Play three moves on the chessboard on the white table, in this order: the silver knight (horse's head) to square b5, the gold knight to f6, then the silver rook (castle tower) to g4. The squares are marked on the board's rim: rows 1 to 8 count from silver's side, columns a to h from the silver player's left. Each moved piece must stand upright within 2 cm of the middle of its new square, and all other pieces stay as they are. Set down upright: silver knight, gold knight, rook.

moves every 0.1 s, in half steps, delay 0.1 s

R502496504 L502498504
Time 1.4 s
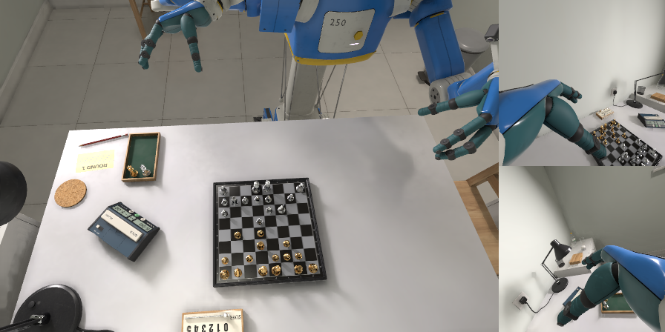C561 R462605367489548413401500513096t515488623i521606624m504606625e443620459 L592612330425566496515523596096t515512623i521394624m504394625e654655396

Rm500498500
Ri498500500m500481499
Ri496500500m500456485 L502496501
Ri495500500m501444462
Ri496500500m502456456
Rm502480467
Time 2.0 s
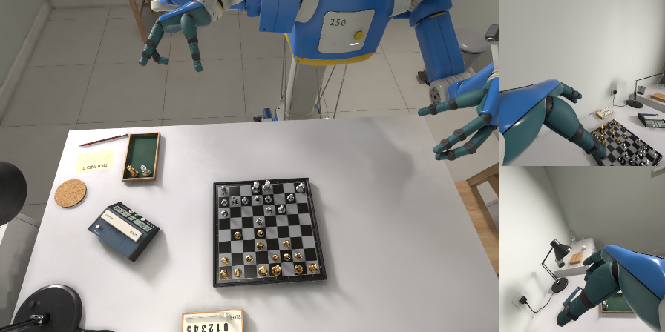C561 R462605367489548413401500513077t515488623i517605624m505554602e443620459 L592612330425566496515523596096t515512623i521394624m504394625e654655396

hold
Rm501498493
Rt500501501i500498501m500500495
R502498501500494500500t500511501i500483501
R502500501501484503500t500512501i500484501
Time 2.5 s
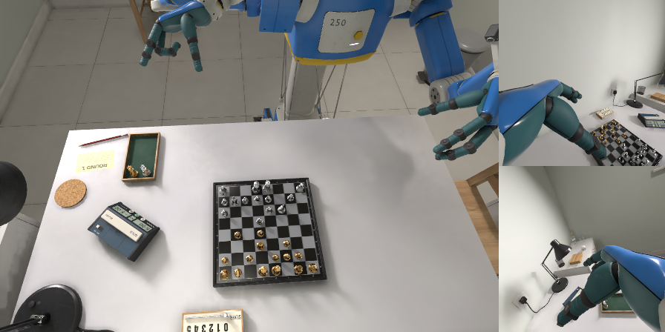C561 R462605367489548413401500512071t515488623i516604624m506543575e443620459 L592612330425566496515523596096t515512623i521394624m504394625e654655396

R503506499502476504500t500513501i500487500
R506514494502468504500t500509501i500489500
R511522488502462504500i499487500
R517530482502460504500t500503498i500487500
R523540476502462504500t500507499i500488500e508542530
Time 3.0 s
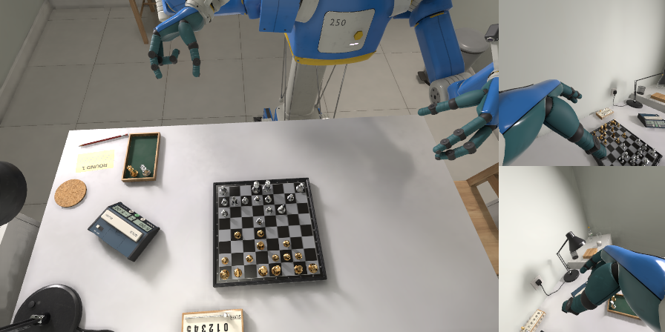C561 R464609365511550414401497485043t515504625i515580625m506544574e443632465 L592612330425566496515523596096t515512623i521394624m504394625e654655396

R528548472502462504500t500510500i500488500
R531556470503462502500t500511500i500490500
R536560465503460502500t500511500i500495500
R538566462502460504500t500510500i500497500
R540572458502462504500t500511500e504516500
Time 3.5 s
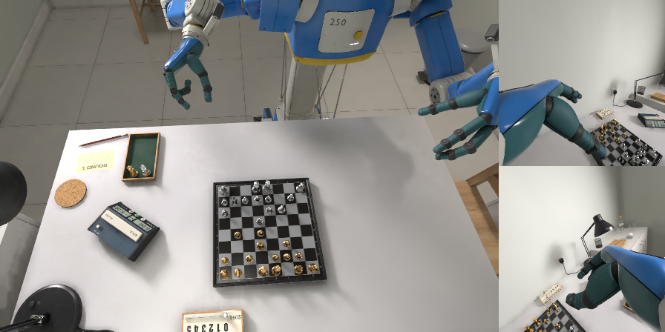C561 R473624356539553425413495451023t515517625i515566626m506544574e446642470 L592612330425566496515523596096t515512623i521394624m504394625e654655396

R541574457502462504500t500504500e500506496
R544578456502462504500t500510498i501489497m500500498e498498487
R545580454502460504500t500505500i500499500m500499500
R546580452503460502500t500510498i501492498m500500499
R547582453503460502500t501516495i502488495m500500497
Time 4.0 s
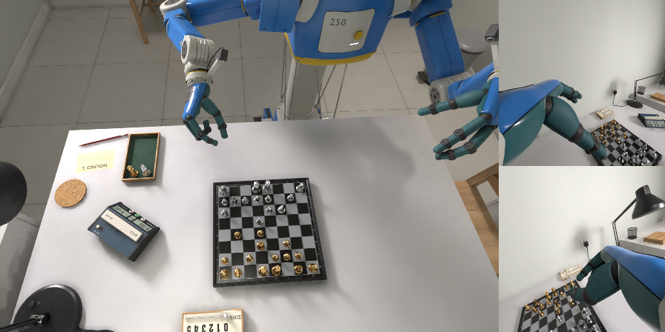C561 R485645345561556444435494424008t515529624i516560625m506543574e446643468 L592612330425566496515523596096t515512623i521394624m504394625e654655396

R547582453502462504500t499499501i499504501m500500501
R545580454504462505500t499495502
R540576454504462505500t499491503m500500502
R535572455502462504500e513530425
R535570460502464504500
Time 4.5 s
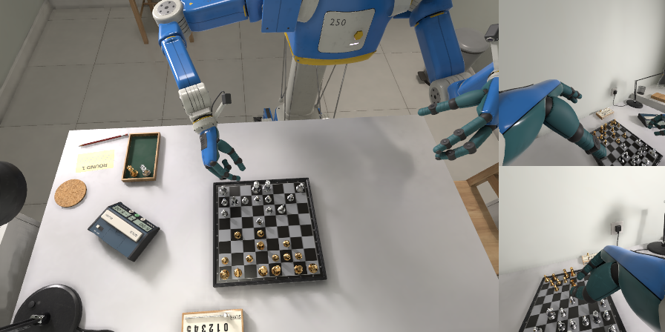C561 R497667333574560470466495406009t515530624i515564626m506543574e444637452 L592612330425566496515523596096t515512623i521394624m504394625e654655396

R537566464504462505500
R535558467504460505500
R533552471502460504500
R528546475501462505500
R521536480501464505500
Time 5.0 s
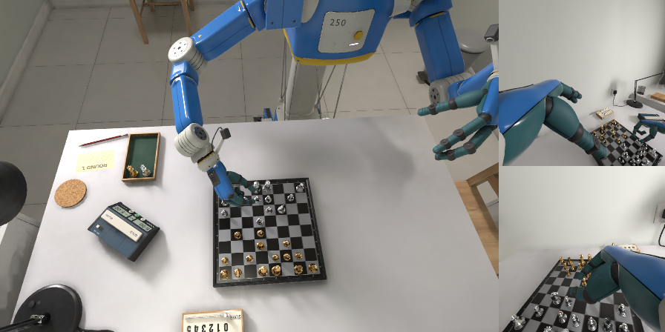C561 R506684324578562499501498400009t515529624i515564626m506544574e455656433 L592612330425566496515523596096t515512623i521394624m504394625e654655396

R515526486502466504500
R509518492502472504500
R505508496501480503500
R503502499501486503500
hold
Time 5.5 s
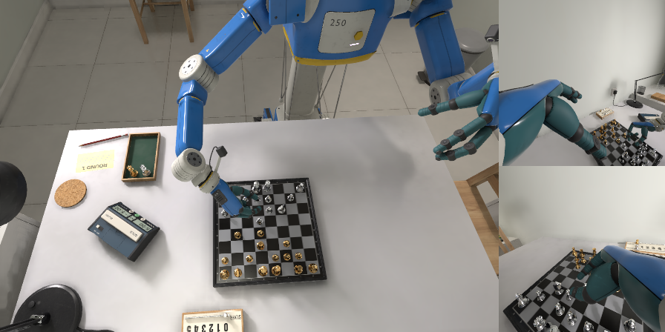C561 R509690322574564520526500404009t515529624i515564626m506544574e464660418 L592612330425566496515522596096t515512623i521394624m504394625e654655396

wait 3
R501496503
R502494504
hold
R502494504
hold
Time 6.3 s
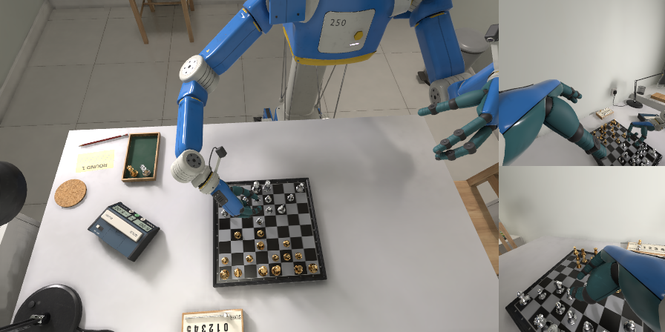C561 R509690322574564521528500404009t515529624i515564626m506544574e464660417 L592612330425566496515523596096t515512623i521394624m504394625e654655396

hold
R521500503
R544502504
R564508505
R572514502
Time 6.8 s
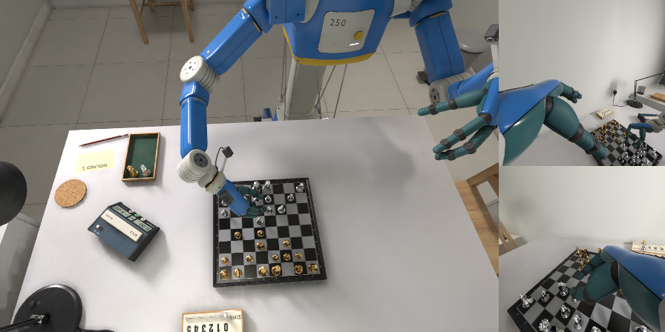C561 R515691322573564521528500404009t515529624i515564626m506544574e465661417 L592612330425566496515523596096t515512623i521394624m504394625e654655396

R568520502
R558524503
R535530504e513514498
R516534504t500506500i500494500
R503528502
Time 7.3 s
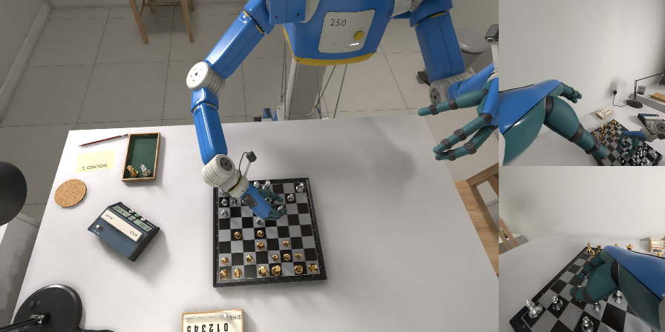C561 R528698323573564521528500404009t515529624i515564626m506544574e469665417 L592612330425566496515523596096t515512623i521394624m504394625e654655396

R502520501i501494500
R502508501t500505500i501493500
R501500503t500505500i501494500
Rt500505500i501493500
Rt500503499
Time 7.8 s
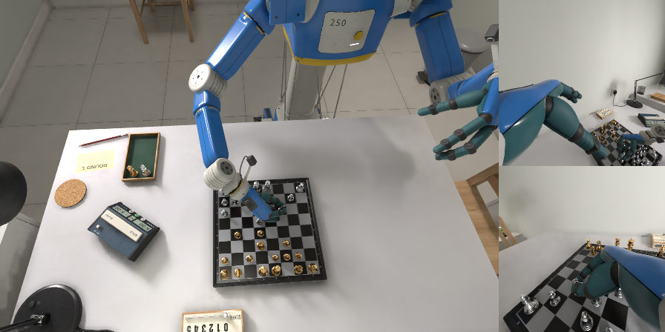C561 R529702323574564521528500404000t515536625i516556627m506544574e470667417 L592612330425566496515523596096t515512623i521394624m504394625e654655396

Rt501504498i501494497m500500497
Rt500504498i500496498
Ri500498498m500500497
Ri500499499m500500497
hold
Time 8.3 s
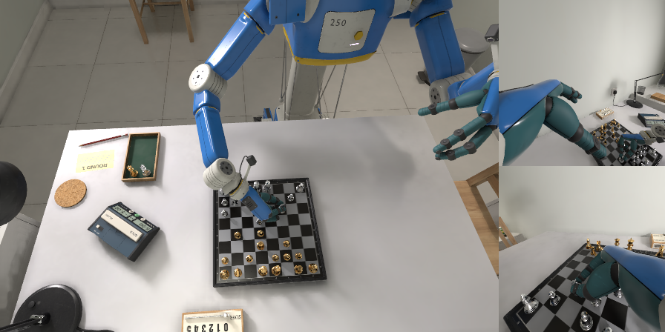C561 R529702323574564521528500404000t515533625i516553626m506544571e470667417 L592612330425566496515523596096t515512623i521394624m504394625e654655396

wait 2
R503496502
R503482502
R502466501
R502456501
R501456503
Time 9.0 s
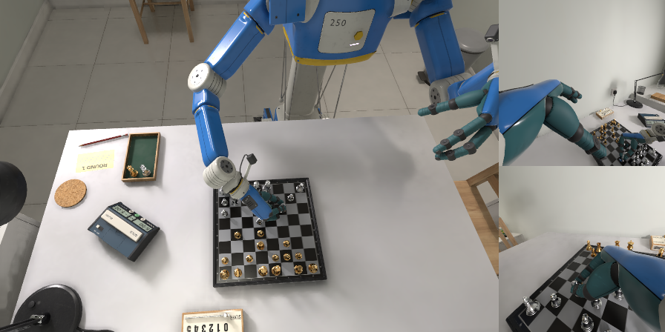C561 R529699323574564521528500404000t515533625i516553626m506544569e469666417 L592612330425566496515522596096t515512623i521394624m504394625e654655396

R501470503
hold
hold
R505492499498510499500
R508490493498520499500
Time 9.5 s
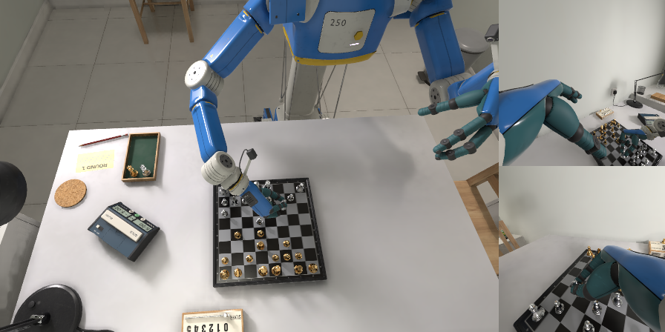C561 R529694323573564521528500404000t515533625i516553626m506544569e468664416 L592612330425566496515523596096t515512623i521394624m504394625e654655396

R516494479500530500500
R525500464500536500500
R534504453500538500500
R534510453500538500500
R529514461499534502500
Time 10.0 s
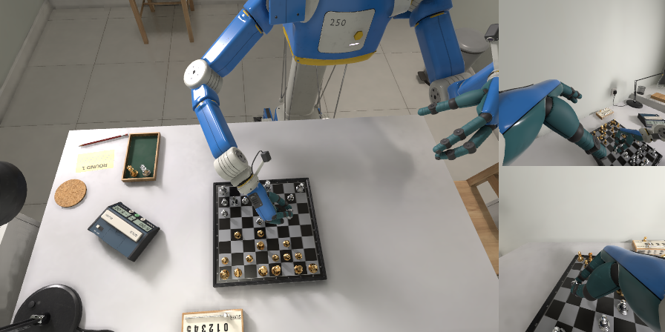C561 R534694315577564501502500400000t515533625i516552626m506544569e467664417 L592612330425566496515523596096t515512623i521394624m504394625e654655396

R522516473497530501500
R513518485498524499500t502507498i500500499m500500499
R507518495500518500500e513518501
R503518499e509512501
R502518501499504502500t501505499e507508500
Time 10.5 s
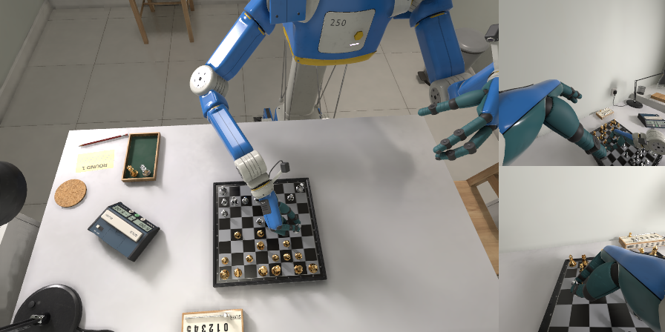C561 R538699307575564482477500403000t515534625i516553626m506544568e472667415 L592612330425566496515523596096t515512623i521394624m504394625e654655396

R502512501t500502500
R501504503t500499500i500501500
Rt500497500i500504501
R501498503500500500500t500496499i499506501
Rt500491499i498520501m500500503
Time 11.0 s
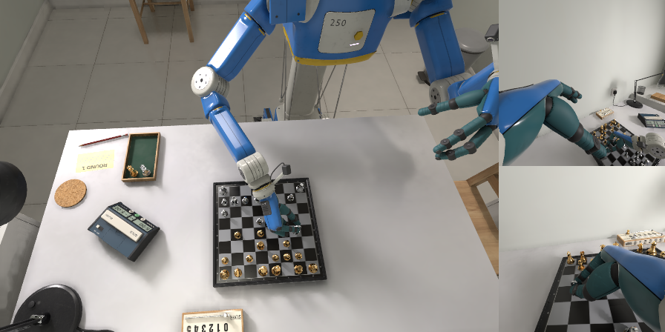C561 R538702307574564481475499403001t515531625i517552626m506544568e472668415 L592612330425566496515523596096t515512623i521394624m504394625e654655396

Rt500493499i498520500m500500505
Rt500499500i499512499m500500505
Rt500504500i500500498m500500502
R502490501m500500502
R502476501500504500500
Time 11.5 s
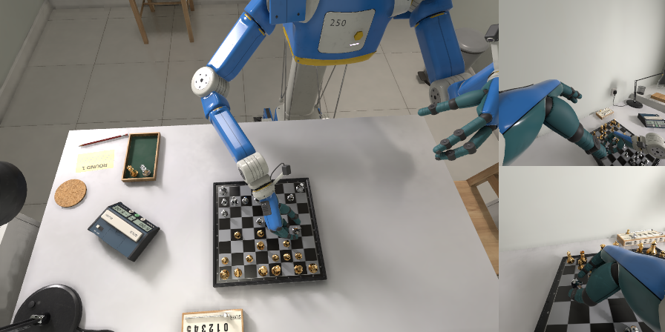C561 R538702307574564481475500403015t515526625i515569626m506543573e472668415 L592612330425566496515523596096t515512623i521394624m504394625e654655396

R501466503500512500500
R497470505502522501500
R492474502502532501500
R484476500502536501500
R477476496501536503500
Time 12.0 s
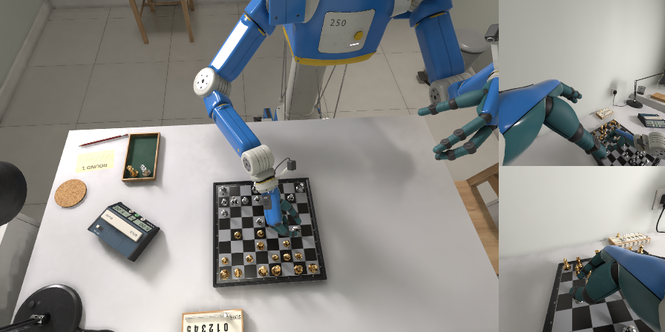C561 R537696306570565471461501408011t515529624i515565625m506543574e474672418 L592612330425566496515523596096t515512623i521394624m504394625e654655396

R471478495501536503500
R467478493502538501500
R462478490502538501500
R459478491502536501500
R458480490502536504500e518504485
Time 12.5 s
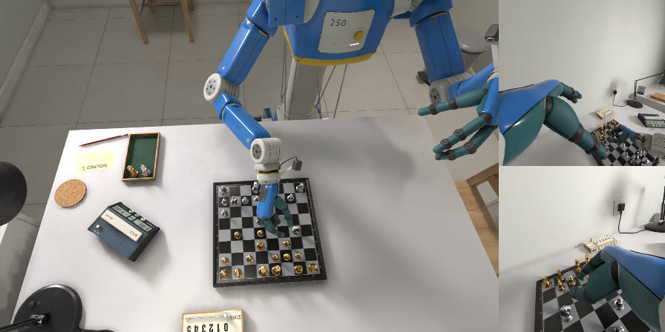C561 R528691303556566450433501426010t515529624i515565625m506543574e481679419 L592612330425566496515523596096t515512623i521394624m504394625e654655396

R456482489502536504500e518500480
R457484487501536503500e521500480
R458488490502536501500
R460488489502538501500
R460490489503538502500
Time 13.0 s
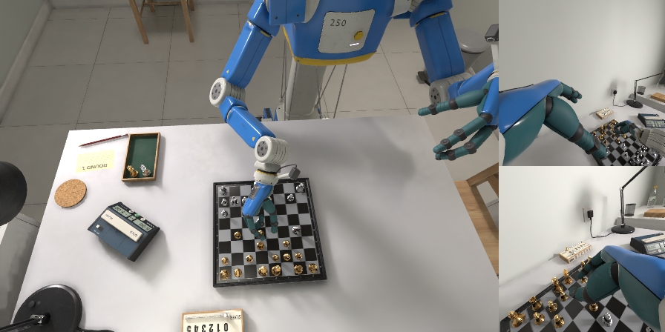C561 R515687299537568436413502452010t515529624i515565625m506543574e486680415 L592612330425566496515523596096t515512623i521394624m504394625e654655396

R465492489502536504500
R468496491501536503500
R474498492502536501500
R480500495502534501500
R489502496501532503500
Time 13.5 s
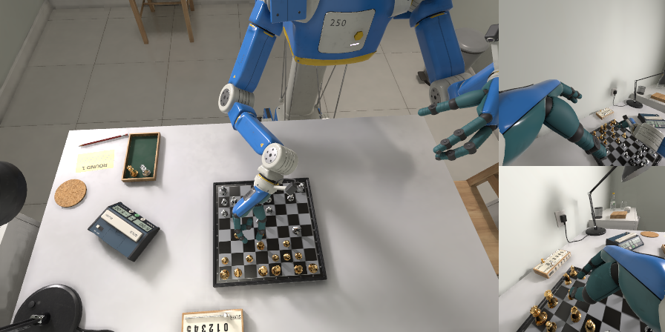C561 R505687296513570429401501483010t515529624i515565625m506543574e494679409 L592612330425566496515523596096t515512623i521394624m504394625e654655396

R494504499501528503500e527488474
R497504501502522501500
R499502502502514501500
R502500501
R502496501500502500500
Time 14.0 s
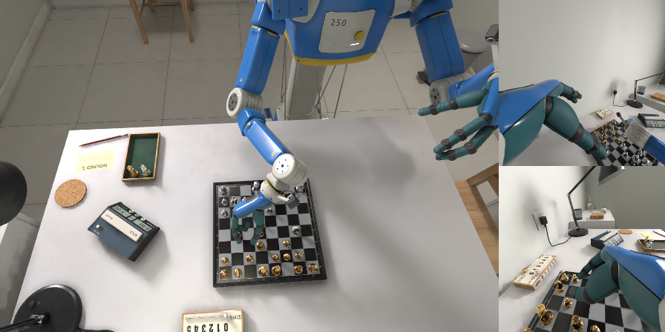C561 R502688295496571429400501506010t515529624i515565625m506543574e500677403 L592612330425566496515523596096t515512623i521394624m504394625e654655396

hold
hold
R493500484
R486506464
R481512448
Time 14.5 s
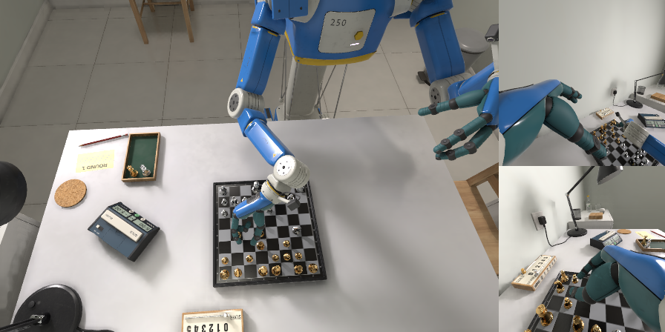C561 R502689294496571429400501507010t515529624i515565625m506543574e501677402 L592612330425566496515523596096t515512623i521394624m504394625e654655396

R479518440499500502500
R481522445
R484526456
R492532474
R498532492t500504500i500496500
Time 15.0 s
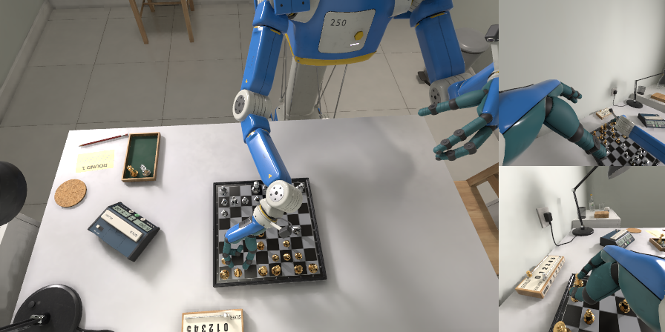C561 R497695279495571429400500507010t515529624i515565625m506543574e506669393 L592612330425566496515523596096t515512623i521394624m504394625e654655396

R500526500
R499518502t500504500i500496500
R501508503t499505500i500496500
Ri500496500
Rt500505500i501496500
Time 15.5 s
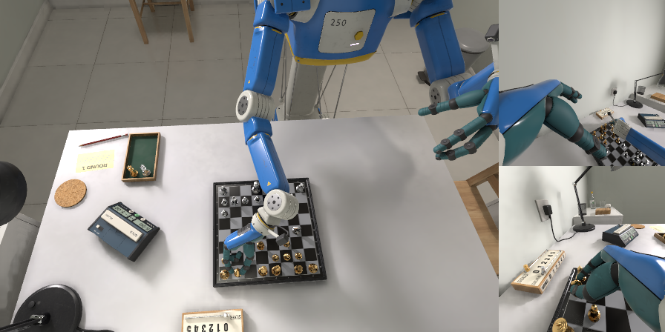C561 R496702278495571429400500507004t515533624i515561625m506543574e508669393 L592612330425566496515523596096t515512623i521394624m504394625e654655396

Rt500505500i500495500
Rt500505500i500495500
Rt500502499i500498499
Rt501504498i501497498m500500498
Rm500500497
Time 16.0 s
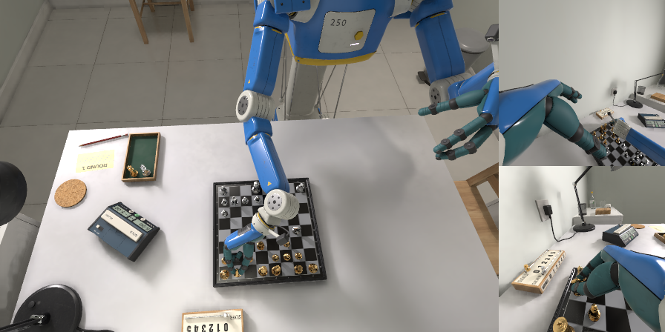C561 R496702278495570429400500507000t515537625i516557626m506543574e508669393 L592612330425566496515523596096t515512623i521394624m504394625e654655396

Rt501507499i501494499
R501494503t500506499m500500497
R501480503
R501466503m500500497
R501456503
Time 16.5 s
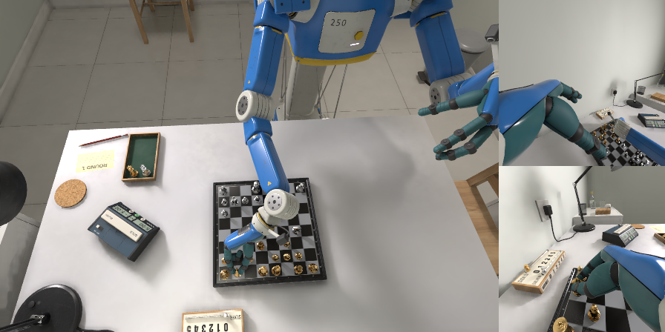C561 R496701278495571429400500507000t515538625i516557626m506544570e508669393 L592612330425566496515523596096t515512623i521394624m504394625e654655396

R501456503
R499470502
hold
hold
hold
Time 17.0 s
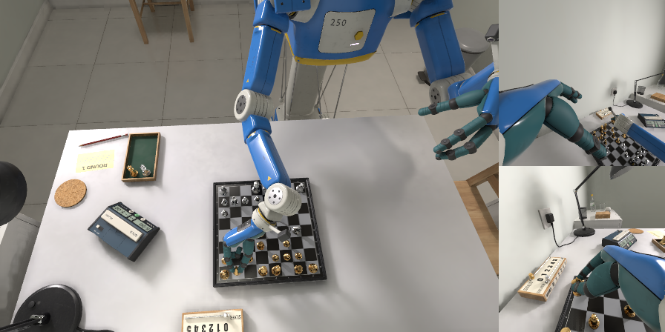C561 R496693278495571429400500507000t515538625i516557626m506544568e507668392 L592612330425566496515523596096t515512623i521394624m504394625e654655396

R501494505500494500500e486500504
R505492512500484500500
R507490527500476500500
R511490541501470498500
R518494554500466500500
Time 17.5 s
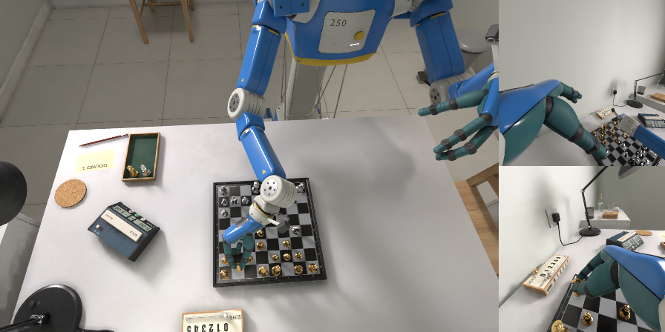C561 R498692281504571429400500494000t515538625i516557626m506544568e501671396 L592612330425566496515522596096t515512623i521394624m504394625e654655396

R522500559500466500500
R519506555500468500500
R517510547500470500500
R513514533500474500500
R507518520500478500500
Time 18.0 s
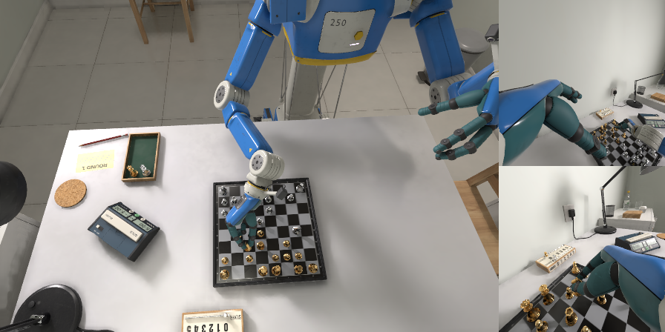C561 R503694295524571434406500466000t515538625i516557626m506544568e489679412 L592612330425566496515523596096t515512623i521394624m504394625e654655396

R503524511501484498500
R501528505501492498500e490500510
R501522503500496500500
R501516503t501504499i501495499
R501510503t500501500i500498500
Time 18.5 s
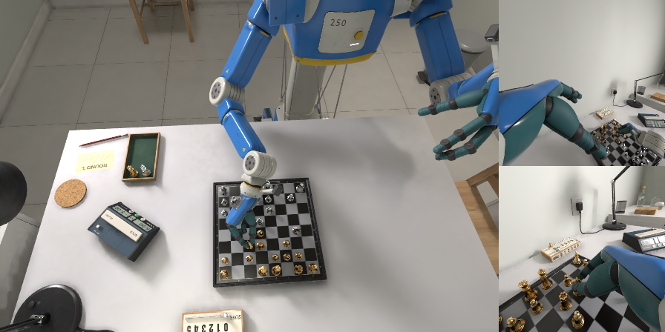C561 R504701297531571437410500456000t515538625i516557626m506544568e485680417 L592612330425566496515523596096t515512623i521394624m504394625e654655396

Rt500499500i500501500
Rt500497500i500503500
Rt500495499i500505499
R500498500t500490499i499510499m500500502
Rt500493499i499506499
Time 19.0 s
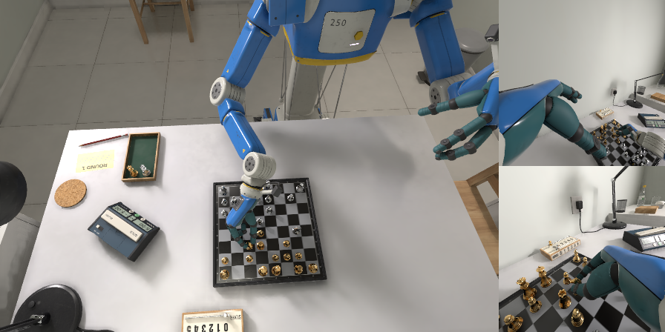C561 R504702297531571437410500456003t515534625i516560626m506544568e485681418 L592612330425566496515523596096t515512623i521394624m504394625e654655396

Rt500496500m500500502
R502492504m500500502
R501476505500496500500i500499500m500500502
R494460510500492500500m500500502
R480452535500484500500m500500502
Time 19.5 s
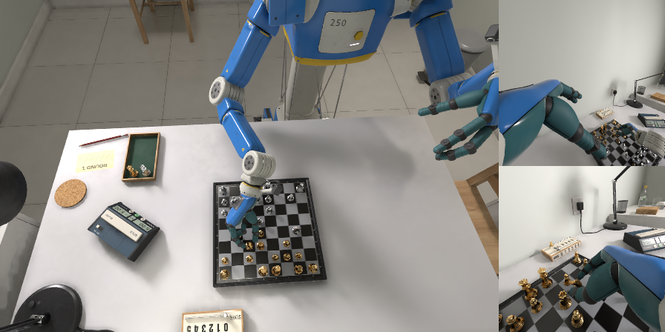C561 R504699297532571437411500454011t515529624i515565625m507543572e484680418 L592612330425566496515523596096t515512623i521394624m504394625e654655396

R466452563500476500500t500498500i500502500m500500502
R455456583500472500500e415470580
R454466589500476500500e418464587
R455474592498478499500e426460593
R455478592500478500500
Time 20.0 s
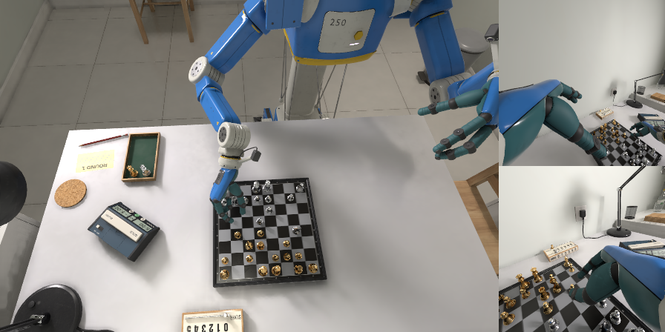C561 R494690315544571445422500438013t515527624i516567625m507543574e467674433 L592612330425566496515523596096t515512623i521394624m504394625e654655396

R454480593500478500500
R455484592500478500500
R458492582501476498500
R465498570501476498500
R475506548500478500500e472436544
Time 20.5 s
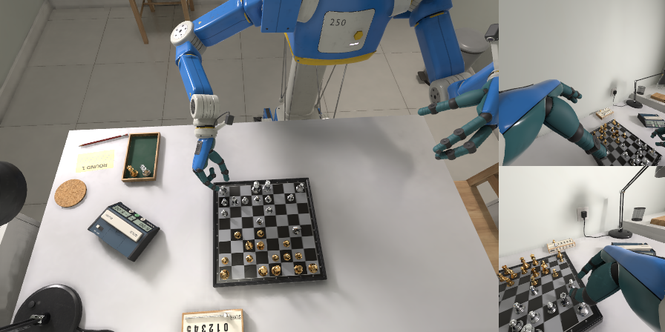C561 R482687338554571455436500423013t515527624i516567625m507543574e452660459 L592612330425566496515523596096t515512623i521394624m504394625e654655396

R488508525500484500500e480452519
R494506510500490500500
hold
hold
hold
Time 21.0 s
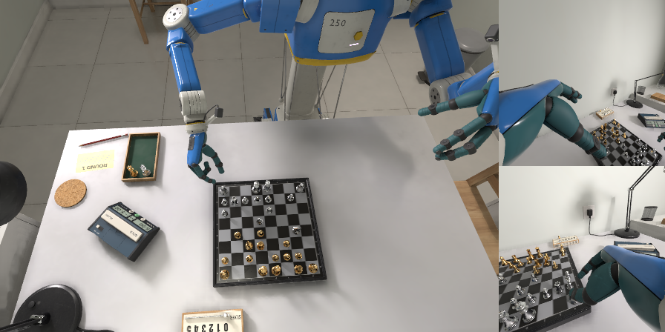C561 R479689344559571461444500417013t515527624i516567625m507543574e448649465 L592612330425566496515522596096t515512623i521394624m504394625e654655396

R516500488
R530506471
R543512458
R546518455500502500500
R543524458
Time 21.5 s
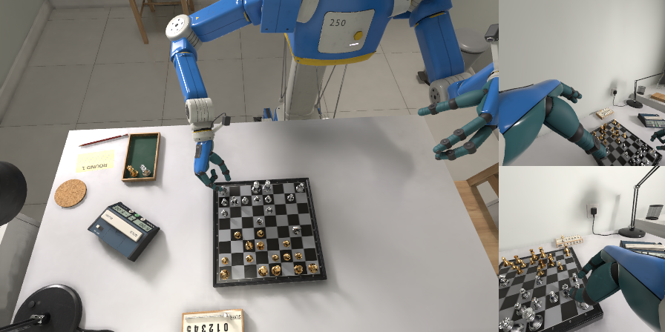C561 R486691337559571461444500417013t515527624i516567625m507543574e449655459 L592612330425566496515523596096t515512623i521394624m504394625e654655396

R535528467
R523532481
R510532494t500506500i499496500
R502526501
R501518503i500496500
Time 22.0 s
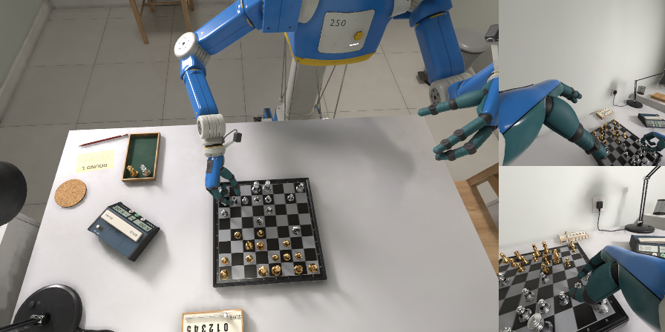C561 R492700330558571460444500417010t515529624i515566625m507543574e455665451 L592612330425566496515523596096t515512623i521394624m504394625e654655396

R501508503t500505500i500495500
Rt500504500i500495500
Rt500504500i500495500
Rt500501500
Rt501504499i501496499
Rm500500497
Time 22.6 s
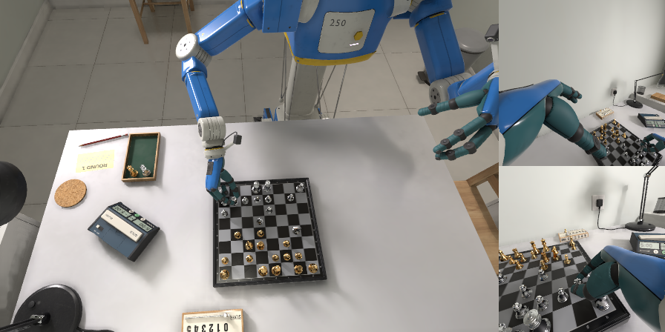C561 R492702330558571460444500417002t515534625i515560626m507543574e456666451 L592612330425566496515523596096t515512623i521394624m504394625e654655396

Rt500506498i501495498
Rm500500497
Rm500500497
R502494501
R502482501
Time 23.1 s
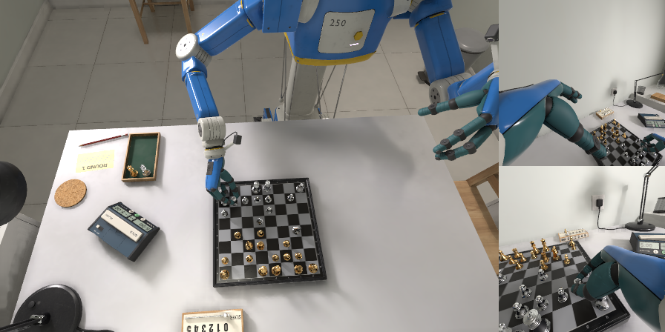C561 R492702330558571460444500417001t515535624i516560625m507544570e456666451 L592612330425566496515523596096t515512623i521394624m504394625e654655396

R502466501
R502456504
R502456504
R502472501
R502486501
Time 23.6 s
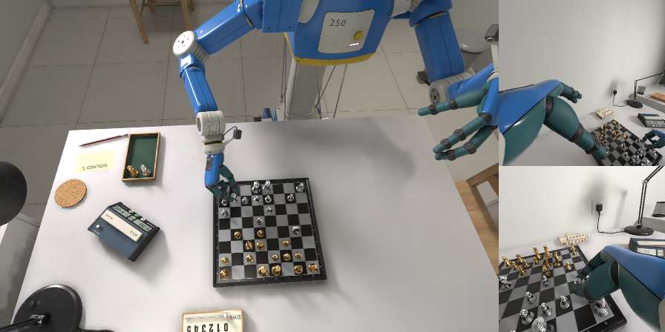C561 R492695331558571460444500417001t515535624i516560625m507544569e454663451 L592612330425566496515523596096t515512623i521394624m504394625e654655396

hold
hold
R502494488500504500500
R505492471498510499500
R506498453500514500500
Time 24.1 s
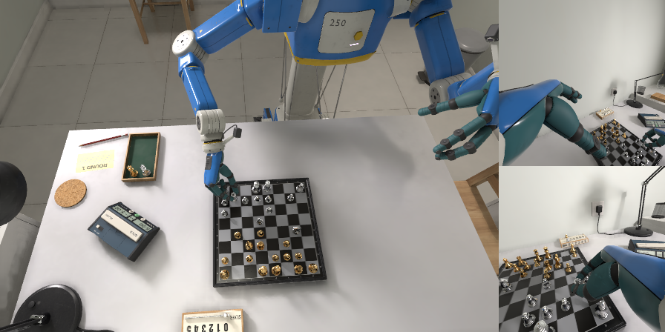C561 R492693329558571460443500418001t515535624i516560625m507544569e454663450 L592612330425566496515523596096t515512623i521394624m504394625e654655396

R508508442500514500500e530528443
R508514445499514502500e533526447
R507518456499512502500
R505522475500510500500
R502524488500508500500
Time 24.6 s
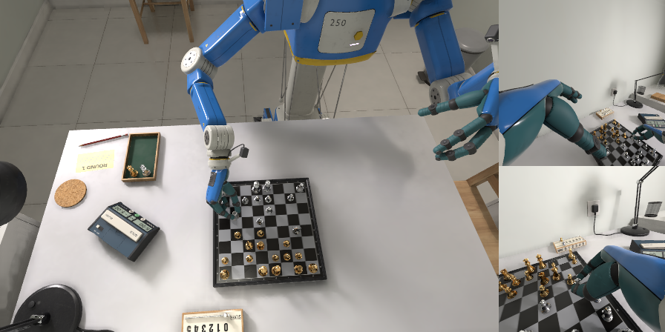C561 R493696316553571453433500425001t515535624i516560625m507544569e462670438 L592612330425566496515522596096t515512623i521394624m504394625e654655396

R502522497
R502514501t501504499i500496499
R502508504t500501500i500499500
R501502503t500499500i500501500
Rt500497500i500503500
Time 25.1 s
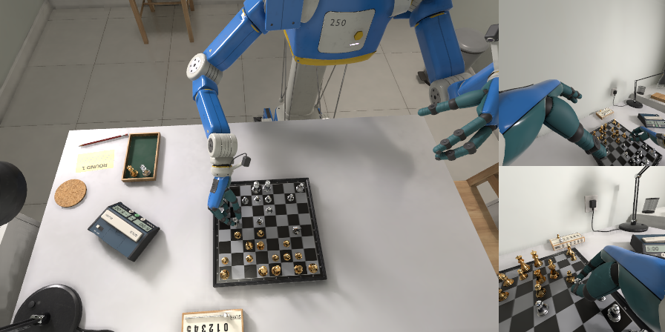C561 R493702314551571451431500428002t515535624i516560626m507544569e465674437 L592612330425566496515523596096t515512623i521394624m504394625e654655396

Rt500495500i500505500
Rt500492500i500507500m500500502
Rt500494500i499505500
Ri499502500
R502492501t500499500m500500502
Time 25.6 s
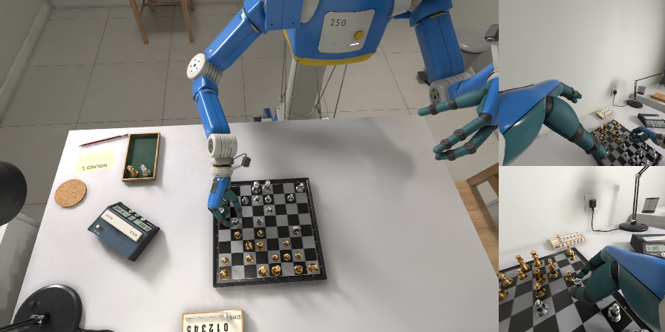C561 R493702314551571451431500428012t515527625i516567625m507544570e465674437 L592612330425566496515523596096t515512623i521394624m504394625e654655396

R498470503m499500502
R489446507
R465428517m500500502
R440422524t500495500i500505500m500500502
R423424530t500483500i500517500
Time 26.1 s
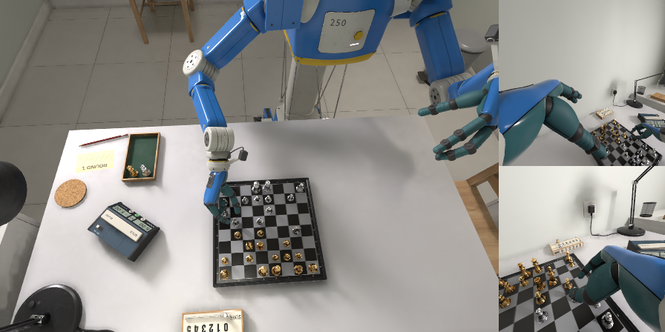C561 R490693315551571451431500428014t515526625i515567626m506543572e461669438 L592612330425566496515522596096t515512623i521394624m504394625e654655396

R418428531e452434535
R423436530e460436534
R431444527e470448529
R445456524e479460525
R458466517e486470517
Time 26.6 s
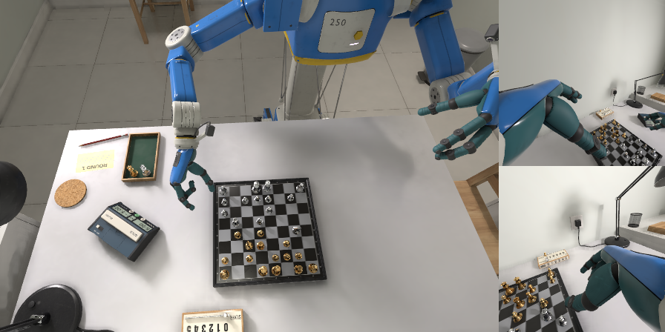C561 R469676322551571451431500428038t515510625i515583626m506543574e450654446 L592612330425566496515523596096t515512623i521394624m504394625e654655396

R476478509
hold
hold
hold
hold
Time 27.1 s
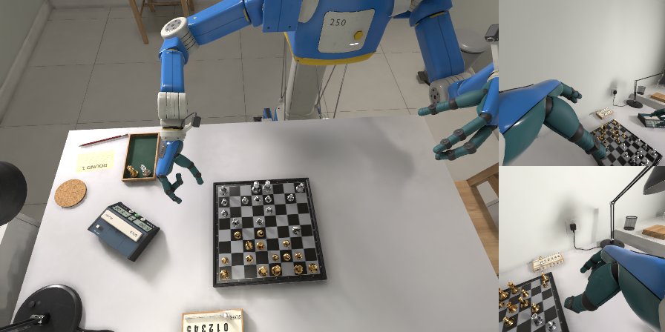C561 R463672324551571451431500428039t515509624i515584626m506543574e448650449 L592612330425566496515523596096t515512623i521394624m504394625e654655396

hold
hold
hold
hold
hold
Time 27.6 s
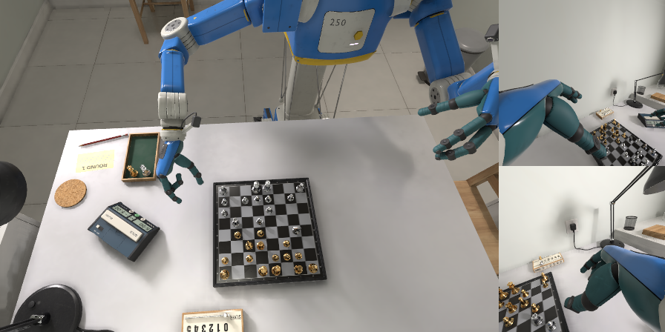C561 R463672324551571451431500428039t515509624i515584626m506543574e448650449 L592612330425566496515523596096t515512623i521394624m504394625e654655396

hold
hold
hold
hold
hold
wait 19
done
